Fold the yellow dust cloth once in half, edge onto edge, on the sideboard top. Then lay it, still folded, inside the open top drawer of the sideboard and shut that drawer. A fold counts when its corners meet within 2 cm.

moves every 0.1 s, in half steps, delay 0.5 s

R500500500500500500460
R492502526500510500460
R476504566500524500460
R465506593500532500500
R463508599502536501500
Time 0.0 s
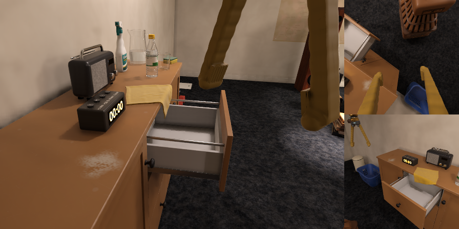C525 R529530320500600500559500420140

R465510600503536499460
R464510601503536499460
R462512600504536501460
R463510599503536502460
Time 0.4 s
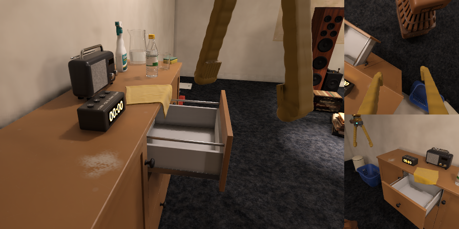C525 R526530329500600499550499413139

R463514599503536502460
R463512599504534501460
R463514599504534501500
R463514599503536502500
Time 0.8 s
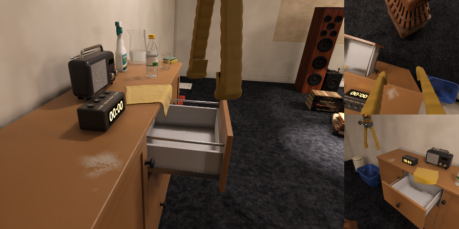C525 R518533351501600498524498403106

R464516597502536501500
R464516597503536499500
R464518597504536501500
R464516597504534501500
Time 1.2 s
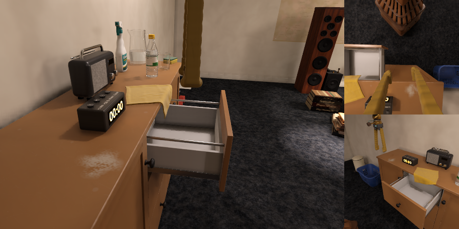C525 R510536372501600499498499400070

R464516597502534501500
R463518599502536501500
R463520599503536502500
R464520597504534501500
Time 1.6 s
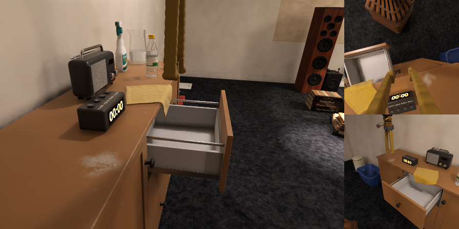C525 R502539394501600499471499404052

R465520595503534499500
R465524595502536501500
R464524594503536502500
R464524597503534502500
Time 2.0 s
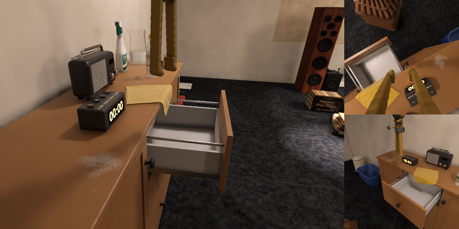C525 R494543415501600499447499415052

R465526595502534501500
R465528595502534501500
R464528594502534501500
R465528595503534502500
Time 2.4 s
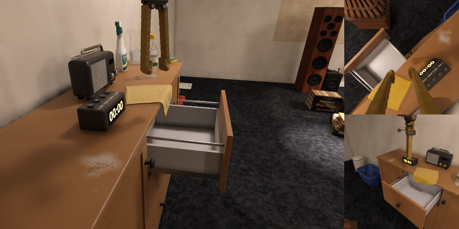C525 R487548436501600499426500432052

R464530594503534502500
R464530594502534501500
R474524569502526501500
R490510532
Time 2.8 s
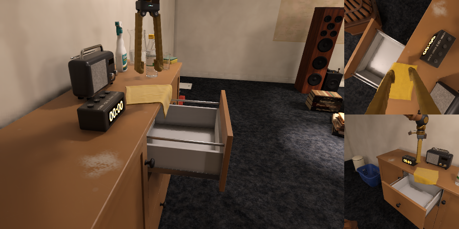C525 R479553457501600499411500454052

hold
hold
hold
hold
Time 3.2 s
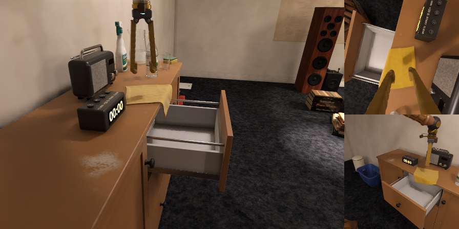C525 R472560477501600499403500477052

hold
R501498498
hold
hold
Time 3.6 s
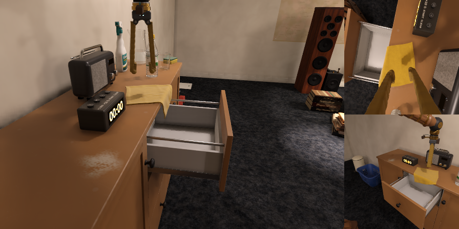C525 R471560479500600500402500480052

R501506498
R504538498
R507572497500498500500
R507588497
R504582498
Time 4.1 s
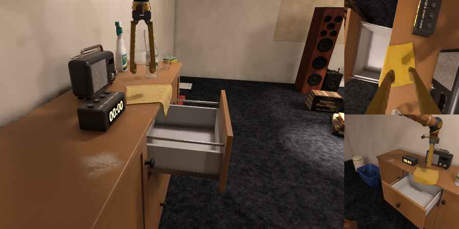C525 R471560479500600500402500479052

R503564499
R500540500
R492516504500510500500
R485510507500522500500
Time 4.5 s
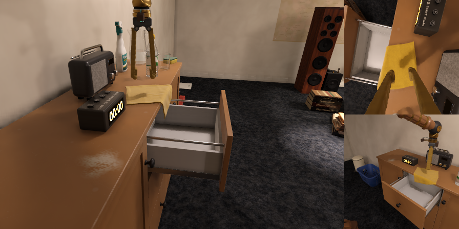C525 R472571478500600500402500479052

R482510509500528500500
R482510509500530500500
R482510509500530500500
R482510509500528500500
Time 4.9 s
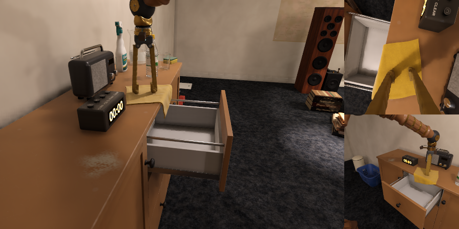C525 R473582478500600500402500479052

R482510509502528501500
R484510509502526501500
R489510505500518500500
hold
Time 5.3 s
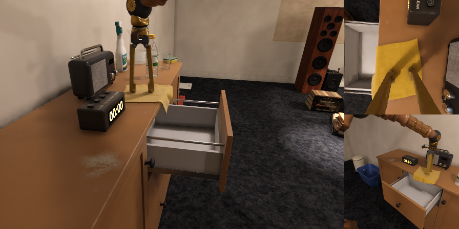C525 R469582480500600500400500500052

hold
hold
R500504500
R503496499501500503500
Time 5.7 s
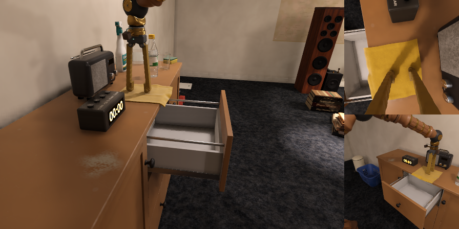C525 R465582482500600500401500517052

R511476498503498514500
R525458495503498527500
R541456490506496533500
R559468482505494535500
R572476477505494535500
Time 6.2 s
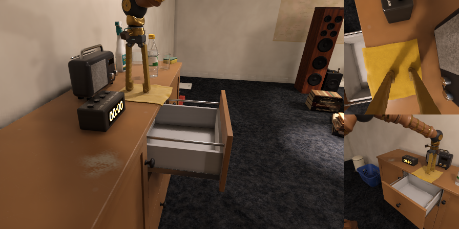C525 R465582482500600500402500520052

R579482474506496533500
R571490479505498528500
R556494486503498524500
R546500490501498523500
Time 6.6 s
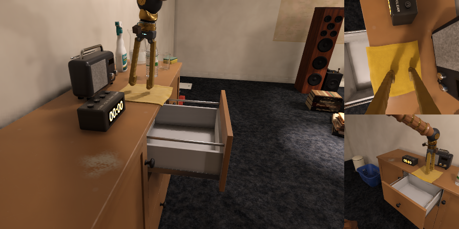C525 R471575480481598503403480517052

R538508495502500518500
R528514495501500516500
R523516494503500514500
R522514496503500514500
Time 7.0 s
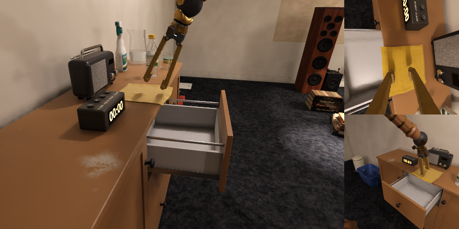C525 R487572476458590507411457513052

R521516498501500513500
R519518496501498513500
R517520497501498513500
R518524498503500514500
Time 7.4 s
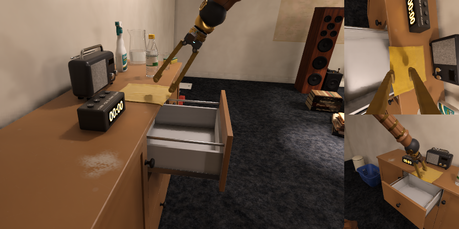C525 R494573474446584508417446512052

R521528498501500516500
R518522498503500514500
hold
R502502501
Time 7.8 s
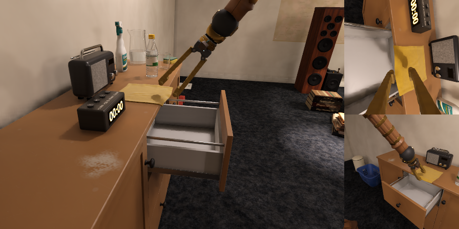C525 R498577474438578509423438511052

R500500500
hold
R490504500
R469512506
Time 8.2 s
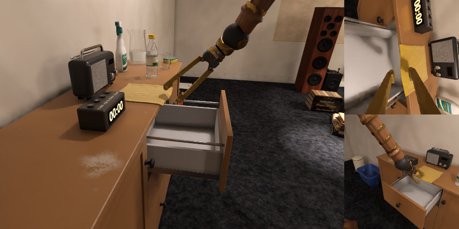C525 R502582473431571510430430510052

R457514506
R455506505
R461492504
R473480503
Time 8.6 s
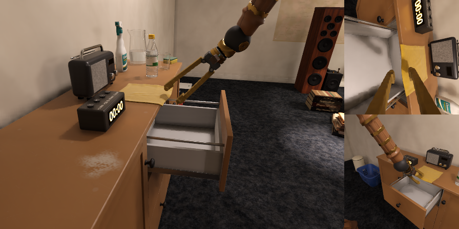C525 R503583473430571510430429510052

R485468504
R494462501
R500466500
R500482500
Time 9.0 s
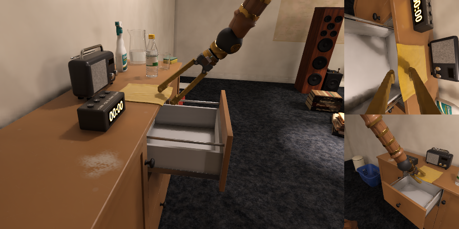C525 R495585474430571510430430510052

hold
hold
R500498500500500500460
R500500500500500500460
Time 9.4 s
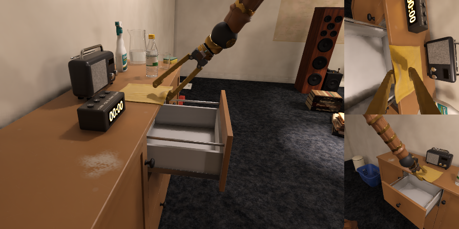C525 R491579475430571510430429510052

R500500500500500500460
hold
R500498500
R500498500500500500460
R500498500500500500462
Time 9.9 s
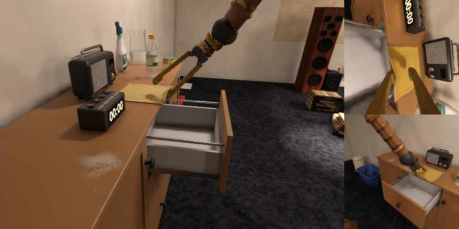C525 R491577475430571510430429510052

hold
hold
R500500500
hold
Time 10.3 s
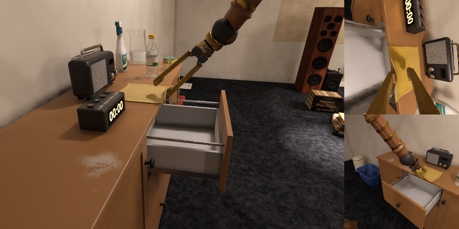C525 R491577475430571510430429510038

hold
hold
hold
hold
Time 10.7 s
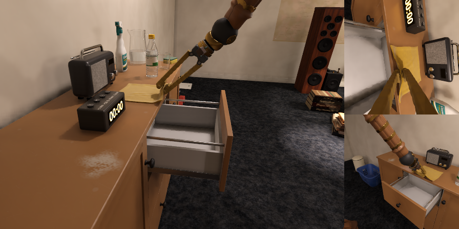C525 R491577475430571510430429510003

hold
hold
hold
hold
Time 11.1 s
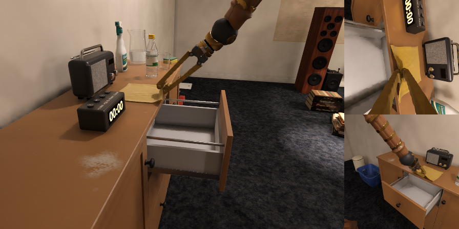C525 R491577475430571510430429510002

hold
R500498500497500493500
R498496499497500486500
R500494500498500482500
R500494500498500482500
R500496500497500483500
R498496499499500484500
R498496499499500484500
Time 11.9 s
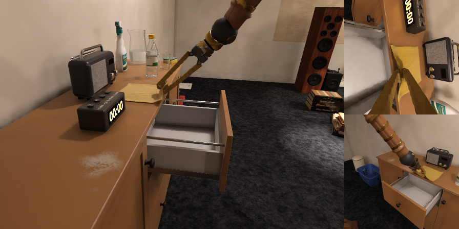C525 R491577475431572510429431511002

R500496500498500482500
R500498500498500479500
R497496501497500476500
R497496501497502473500
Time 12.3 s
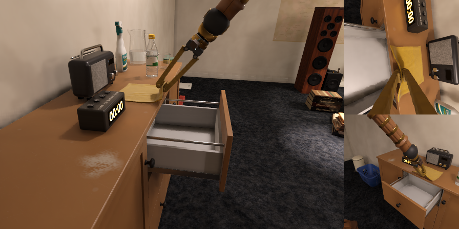C525 R491576475442581508420441512002

R499496502494502469500
R497496501495500465500
R494496501495500462500
R493496503496500461500
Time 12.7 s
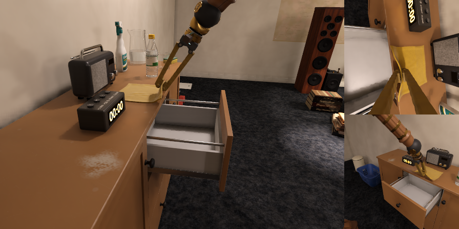C525 R490575475451587507414451512002

R492498502496500461500
R489498502496500461500
R484498501495502462500
R481498504493502461500
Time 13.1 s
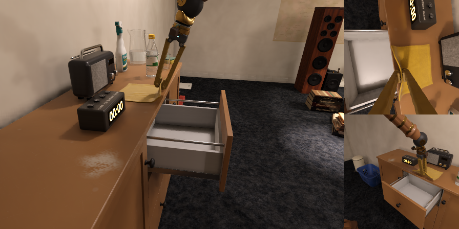C525 R489574475471596504405471514002

R471496504493502464500
R455498505497502469500
R444498507497502476500
R432502511498502489500
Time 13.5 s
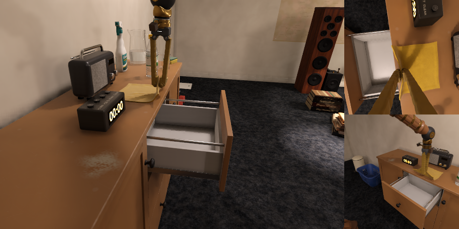C525 R488573476499600500401499515002

R422506511501500503500
R419510512501500513500
R422514511502500518500
R430522513502498518500
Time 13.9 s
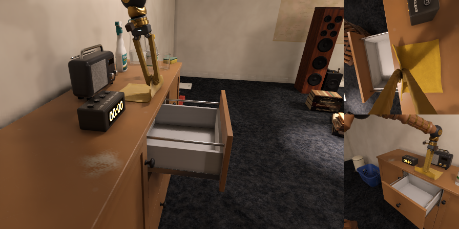C525 R481572477524597497404524517002

R439526511502498518500
R453528509502500518500
R464524507503500517500
R479516502502500511500
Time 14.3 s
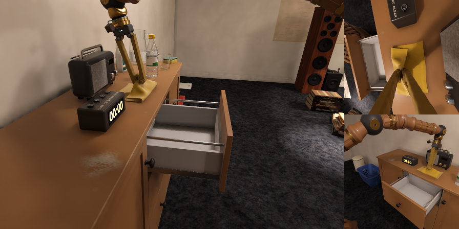C525 R466572480526596496405526518002

hold
hold
hold
R500498500
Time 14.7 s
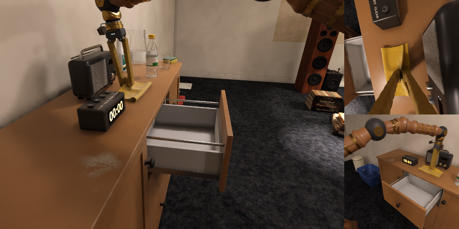C525 R453578482515599498403515518002

hold
hold
hold
hold
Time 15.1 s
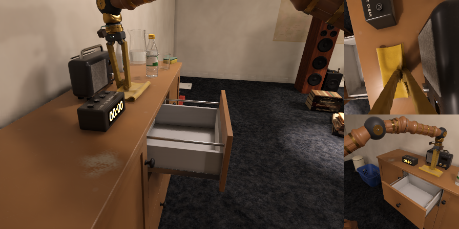C525 R450580483510599499402511518002

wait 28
R500500500500500500532
hold
hold
R500498500
hold
hold
hold
hold
hold
hold
hold
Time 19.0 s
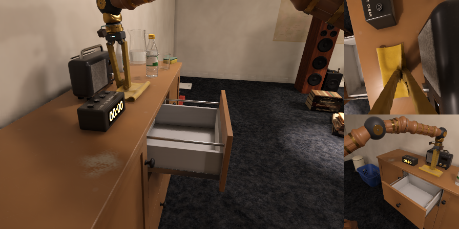C525 R450580483510599499402510518002

hold
hold
hold
R494494501499500504510
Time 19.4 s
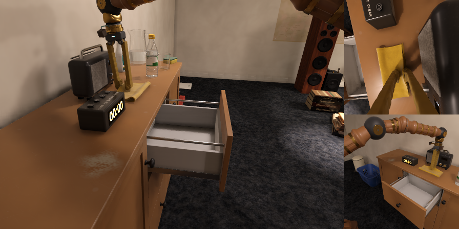C525 R450580483510599499402510518021

R492486502502500508500
R494468501503498514500
R499452497501496516500
R506456492502484511500
R509472484502470504500
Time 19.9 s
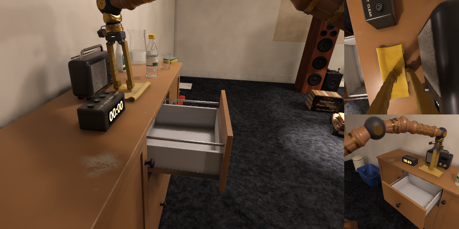C525 R450580483510599499402510518034

R508484481502464501500
R508488481500464500500
R510490482501464498500
R508492481501462498500
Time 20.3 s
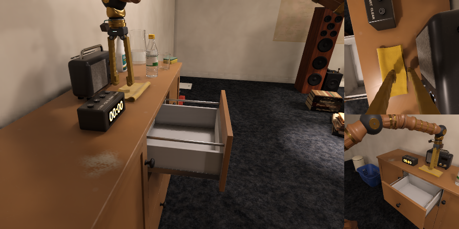C525 R449574483502600500401502517044

R508494481501462498500
R508494481501464498500
R508496481501464498500
R506498480501464498500
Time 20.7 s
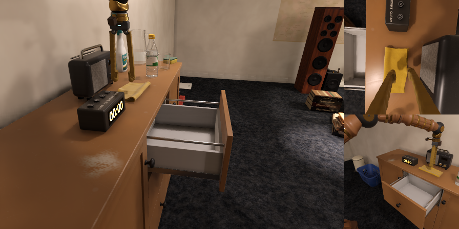C525 R451569479500600501400500492044

R505498479501464498500
R504498476503464499500
R504498476503464499500
R505502475502464497500
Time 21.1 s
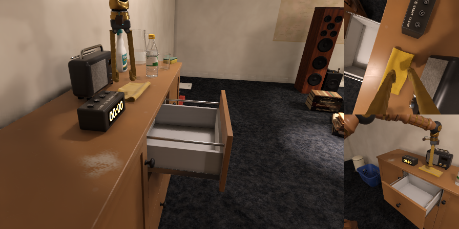C525 R452568475500600502406501465044

R503504475502464497500
R504504473502464497500
R502506472502464497500
R502510470502464497500
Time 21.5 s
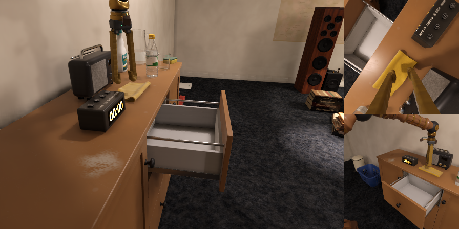C525 R454568470500600504420502441044

R502512470502464497500
R501512474504466498500
R500508483502478497500
hold
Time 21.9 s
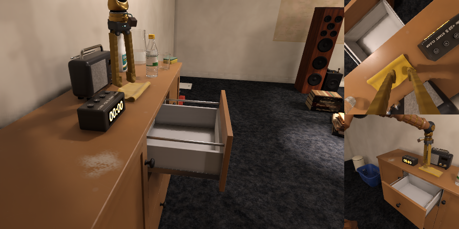C525 R454569464501600506442505419044

hold
R500500500
hold
hold
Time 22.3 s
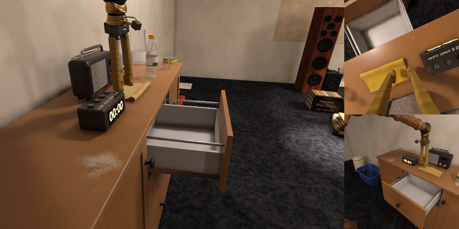C525 R455572458501600509464509407044

R500510500500488500500
R499522502498476499500
R497534501499476497500
R497538501501482498500
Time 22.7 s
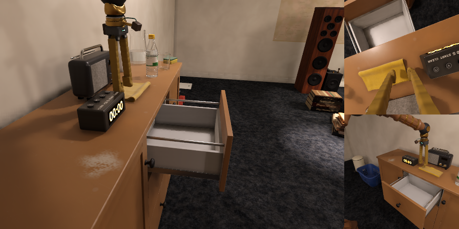C525 R454572458502600509466509407044

R500534500500490500500
R502524501
R500514500
hold
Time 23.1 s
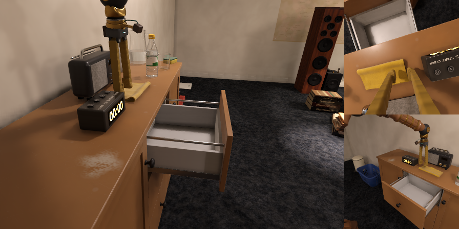C525 R454574458501600508474508404044

R501502498500500500460
R501502498500500500460
R500502500500500500460
hold
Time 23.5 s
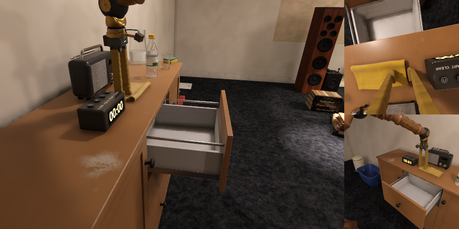C525 R454581458501600508482509402044

R500502500498500499490
R501502498500500500490
R501504498500500500490
R501504498500500500490
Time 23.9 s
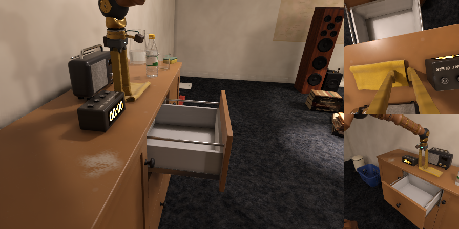C525 R454582458501600509482509402044

R502502501498500499490
R502504501497500501490
R500504500499500502490
R500502500500500500490
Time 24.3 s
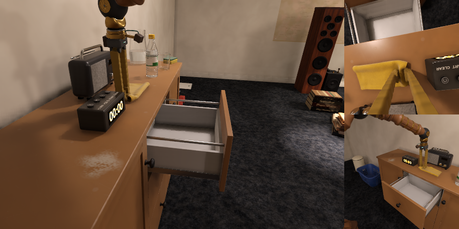C525 R454581458502600509482509402021

hold
R500504500498500499490
R501504498500500500490
R501504498500500500492
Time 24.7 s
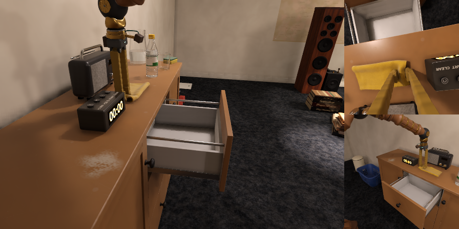C525 R454581458501600509483509402029

R501504498498500499495
hold
hold
hold
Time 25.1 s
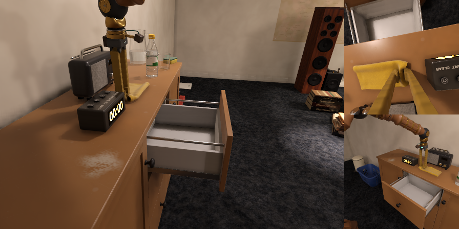C525 R454581458502600509483509402015

hold
hold
R501482506497500501500
R504456512496500502500
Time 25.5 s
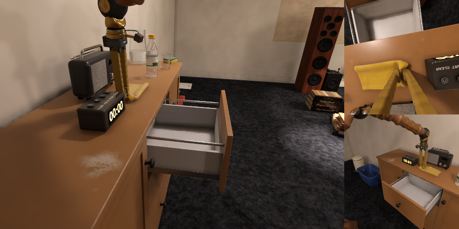C525 R454581458502600509483509402006

R505434521494500501500
R507420525493500500500
R510414531492500502500
R515412535492500502500
R518412537493500500500
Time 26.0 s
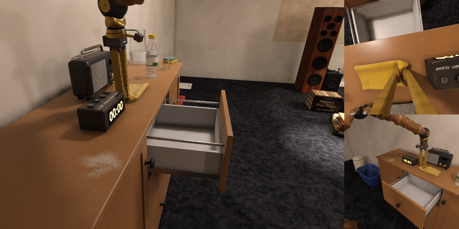C525 R454580459502600508483509402005

R521410539496500499500
R527414538
R534418538
R541422539500498500500
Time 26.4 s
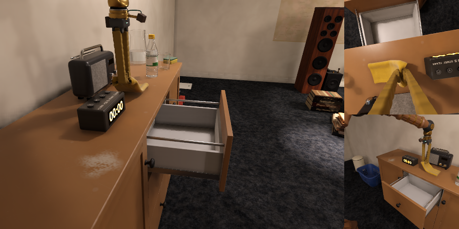C525 R456562465500600503483503402005

R544428535
R528454522
hold
hold
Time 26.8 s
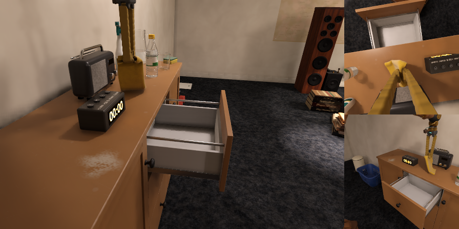C525 R461543473500600500483500401005

hold
hold
hold
R500498500
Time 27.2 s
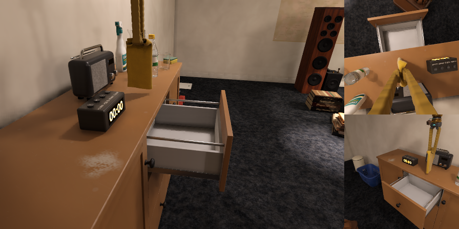C525 R468531479499600500484500401005

hold
hold
hold
hold
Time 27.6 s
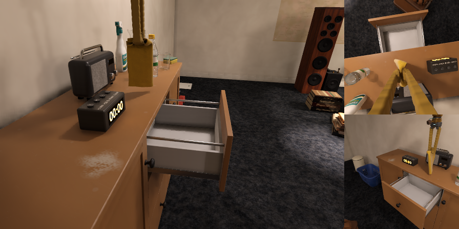C525 R468531479500600500484500401005

hold
hold
hold
hold
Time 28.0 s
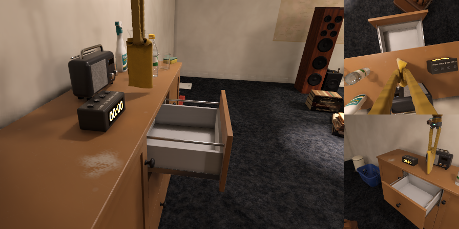C525 R468531479500600500484500401005

hold
hold
hold
hold
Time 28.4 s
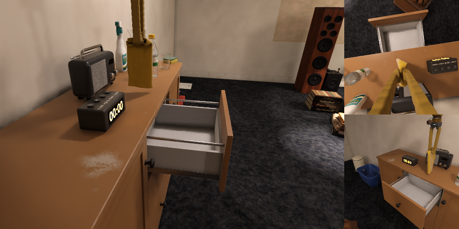C525 R468531479500600500484500401005

hold
hold
hold
hold
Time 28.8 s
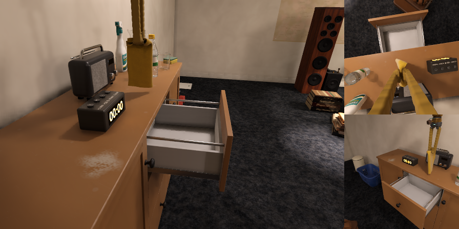C525 R468531479500600500484500401005

hold
hold
hold
hold
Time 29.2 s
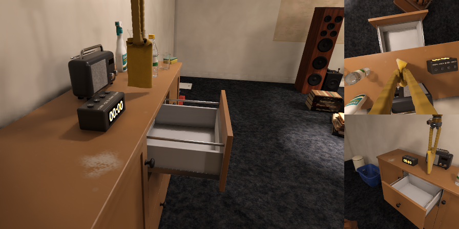C525 R468531479500600500484500401005

hold
hold
hold
hold
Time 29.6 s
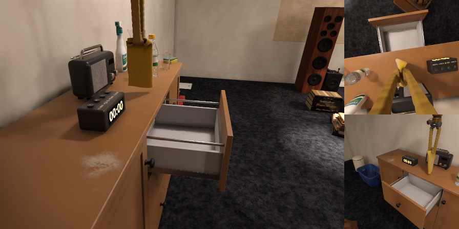C525 R468531479500600500484500401005

hold
hold
hold
hold
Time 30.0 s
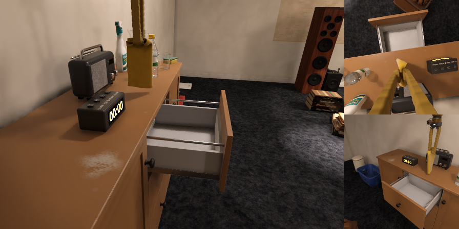C525 R468531479500600500484500401005

hold
hold
hold
hold
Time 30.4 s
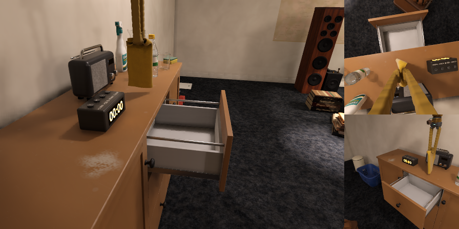C525 R468531479500600500484500401005

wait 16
R546496508500498500500
R591494512
R610490513
R610496513
R609496515499498497500
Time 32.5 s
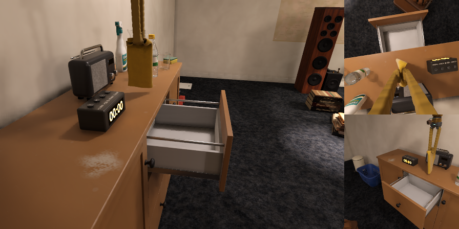C525 R468531479500600500484500401005

R608500517
R606514515
R602528515
R594546512
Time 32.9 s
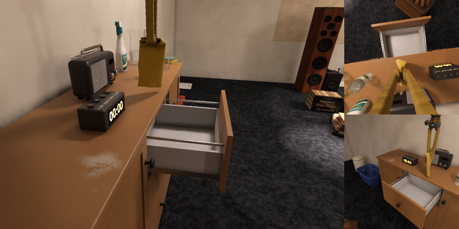C525 R484530481499600500484500401005

R585562511
R567578505
R546592500
R530602499
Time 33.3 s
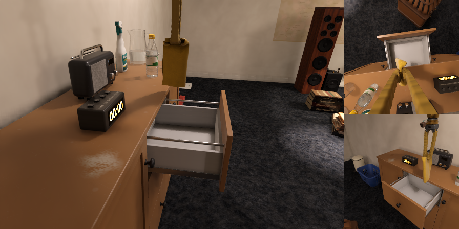C525 R507531484499600500485500401005

R520606499
R511606498
R504604498
R501604496
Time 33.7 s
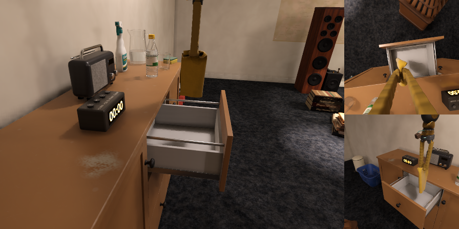C525 R525544486499600499485499401005

R499602494
R498596489
R498590479
R496584468
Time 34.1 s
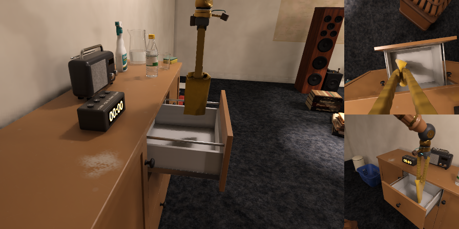C525 R530567486500600499485500401005

R494578457
R492570448
R493566444
R492562441
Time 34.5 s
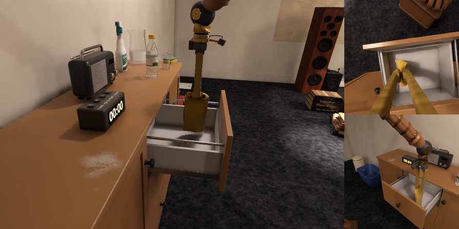C525 R530590485501600499485500401005

R492558438
R490552434
R492552434
R491544435
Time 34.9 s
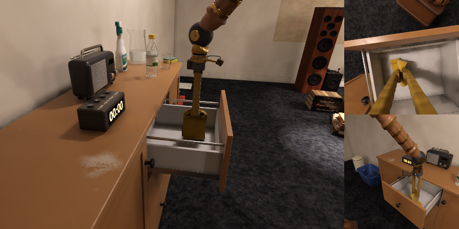C525 R529607476500600500485500401005

R492538441
R492530445
R495528448
R492524448
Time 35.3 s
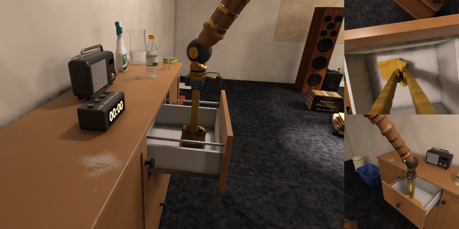C525 R527620463500600500485500401005

R494522449500500500525
R496514468
hold
hold
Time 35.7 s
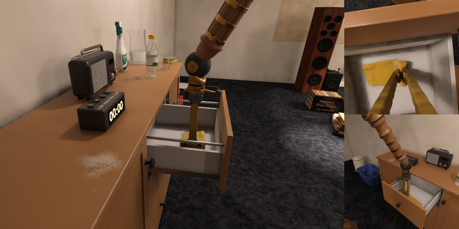C525 R525629449500600500485500401005

hold
hold
hold
hold
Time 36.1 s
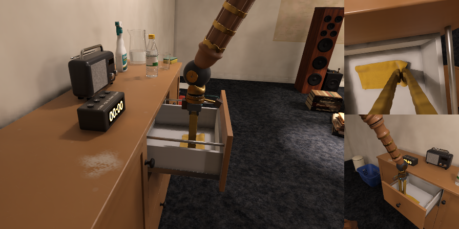C525 R523634440500600501485501401005

hold
hold
R501472498
R499440497
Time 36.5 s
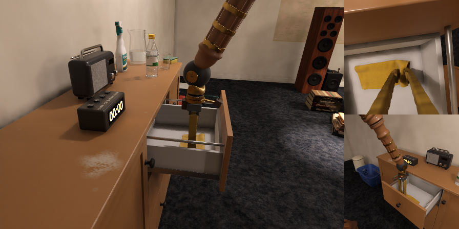C525 R523634440500600500485500401030

R502414504
R506400512
R511396522
R515398527
R520400534499500502500
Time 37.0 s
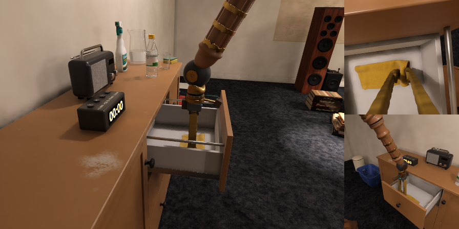C525 R523630440500600500485500401030

R525402542
R530408548499500504500
R530420548501500506500
R522452532502500504500
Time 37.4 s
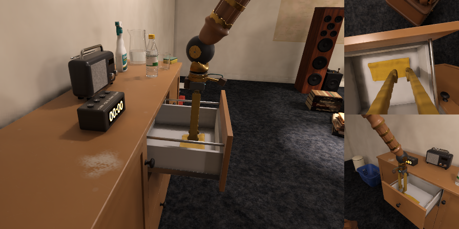C525 R525611442500600501485501401030

R506484512
hold
hold
R543496498501500503500
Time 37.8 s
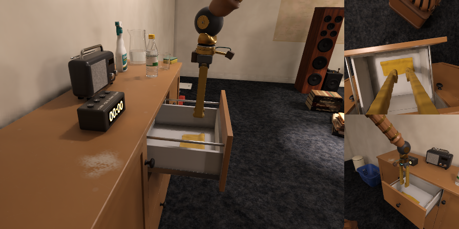C525 R530590451497600500485500401030

R587494497500500507500
R605492500502500508500
R605498503501500506500
R601504505501500506500
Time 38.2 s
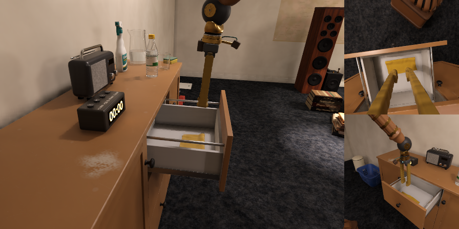C525 R532584455495600501485500401030

R595514507
R579534509502500501500
R558556508502500501500
R525566505
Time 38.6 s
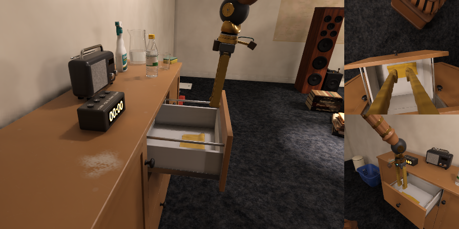C525 R547583455490600501485500401030

R499564504
R481546504
R473528503
R471512504
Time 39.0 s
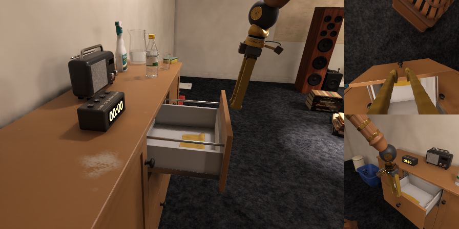C525 R567587456486599502485500401030

R473504503501500503500
R471500504
R465498505499500504500
R457498506501500506500
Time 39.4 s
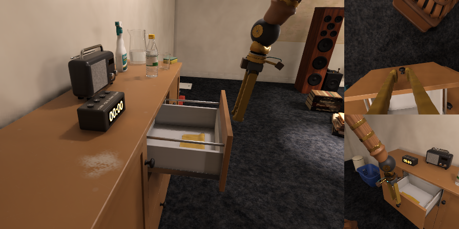C525 R568600457486599502485500401030

R448498508
R435498509501500506500
R424498511500500507500
R413498513500500510500
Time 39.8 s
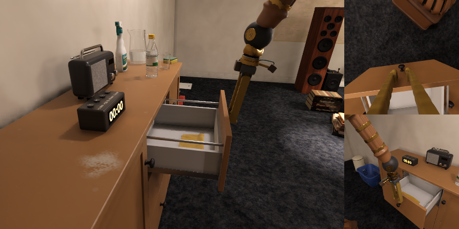C525 R562602458485599502485500401030

R402498515504500512500
R399498515504500515500
R399498515503500517500
R400498514501500516500
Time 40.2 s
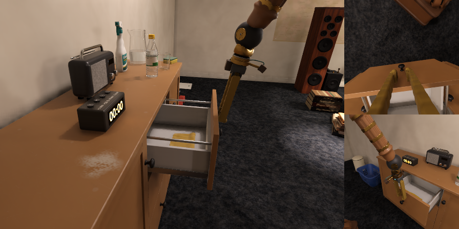C525 R552602459482598503485500401030

R400498514501500513500
R412498514
R424498511
R434498508
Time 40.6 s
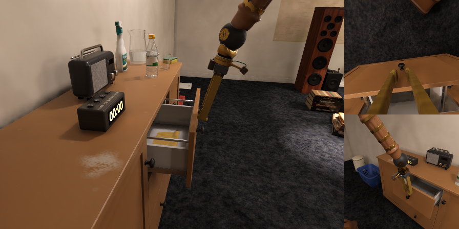C525 R532602463475597505485501401030

R441498508
R454498507
R465498505
R482500502
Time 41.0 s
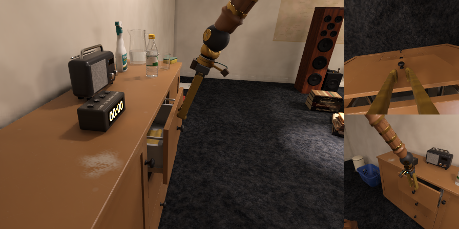C525 R511602466467594505485500401030

R496500499501500503500
hold
hold
hold
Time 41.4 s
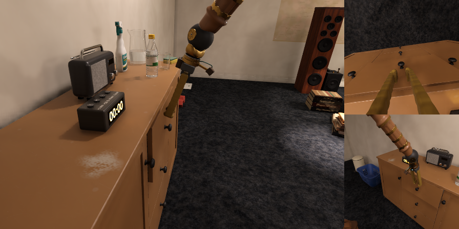C525 R499601467468594505485500401030

hold
R541486494500500500530
R580472490500500500540
R594458487499500497540
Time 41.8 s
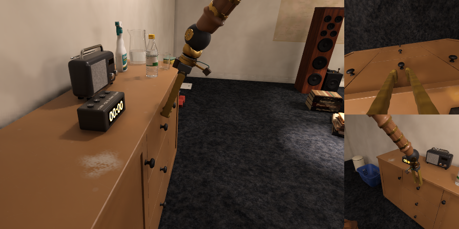C525 R496601468466594505485500401030

R595454486497500493540
R594444487497500486540
R588436488496500481540
R583428489497500473540
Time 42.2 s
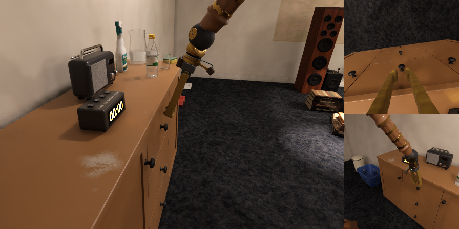C525 R502599467466594505485500401030

R575428491496500471540
R547454496498500479539
R517482500
hold
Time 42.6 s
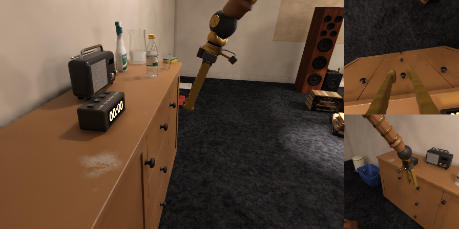C525 R522589464471596504485500401047

hold
hold
hold
hold
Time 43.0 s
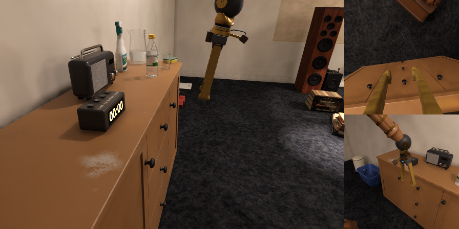C525 R535577462485599503485500401083

R499500502
hold
R500500500
hold
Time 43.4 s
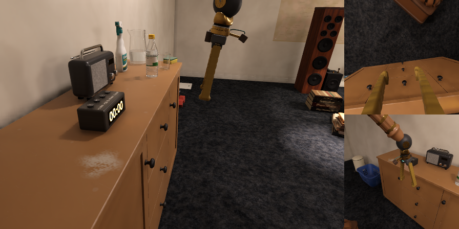C525 R535577462486599502485500401100

hold
hold
hold
hold
hold
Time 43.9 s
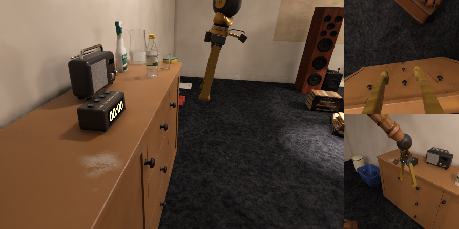C525 R535577462486599502485500401100

hold
hold
hold
hold
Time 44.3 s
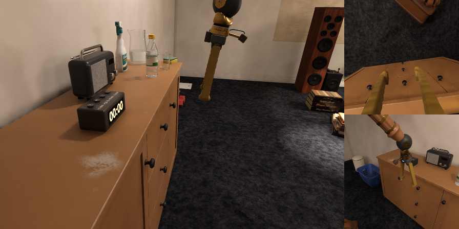C525 R535577462486599502485500401100

hold
hold
hold
hold
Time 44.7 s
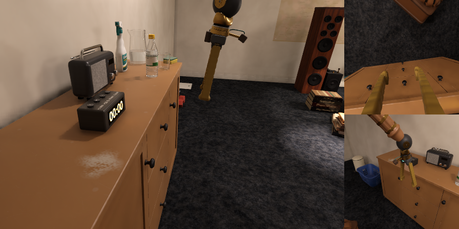C525 R535577462486599502485500401100

done
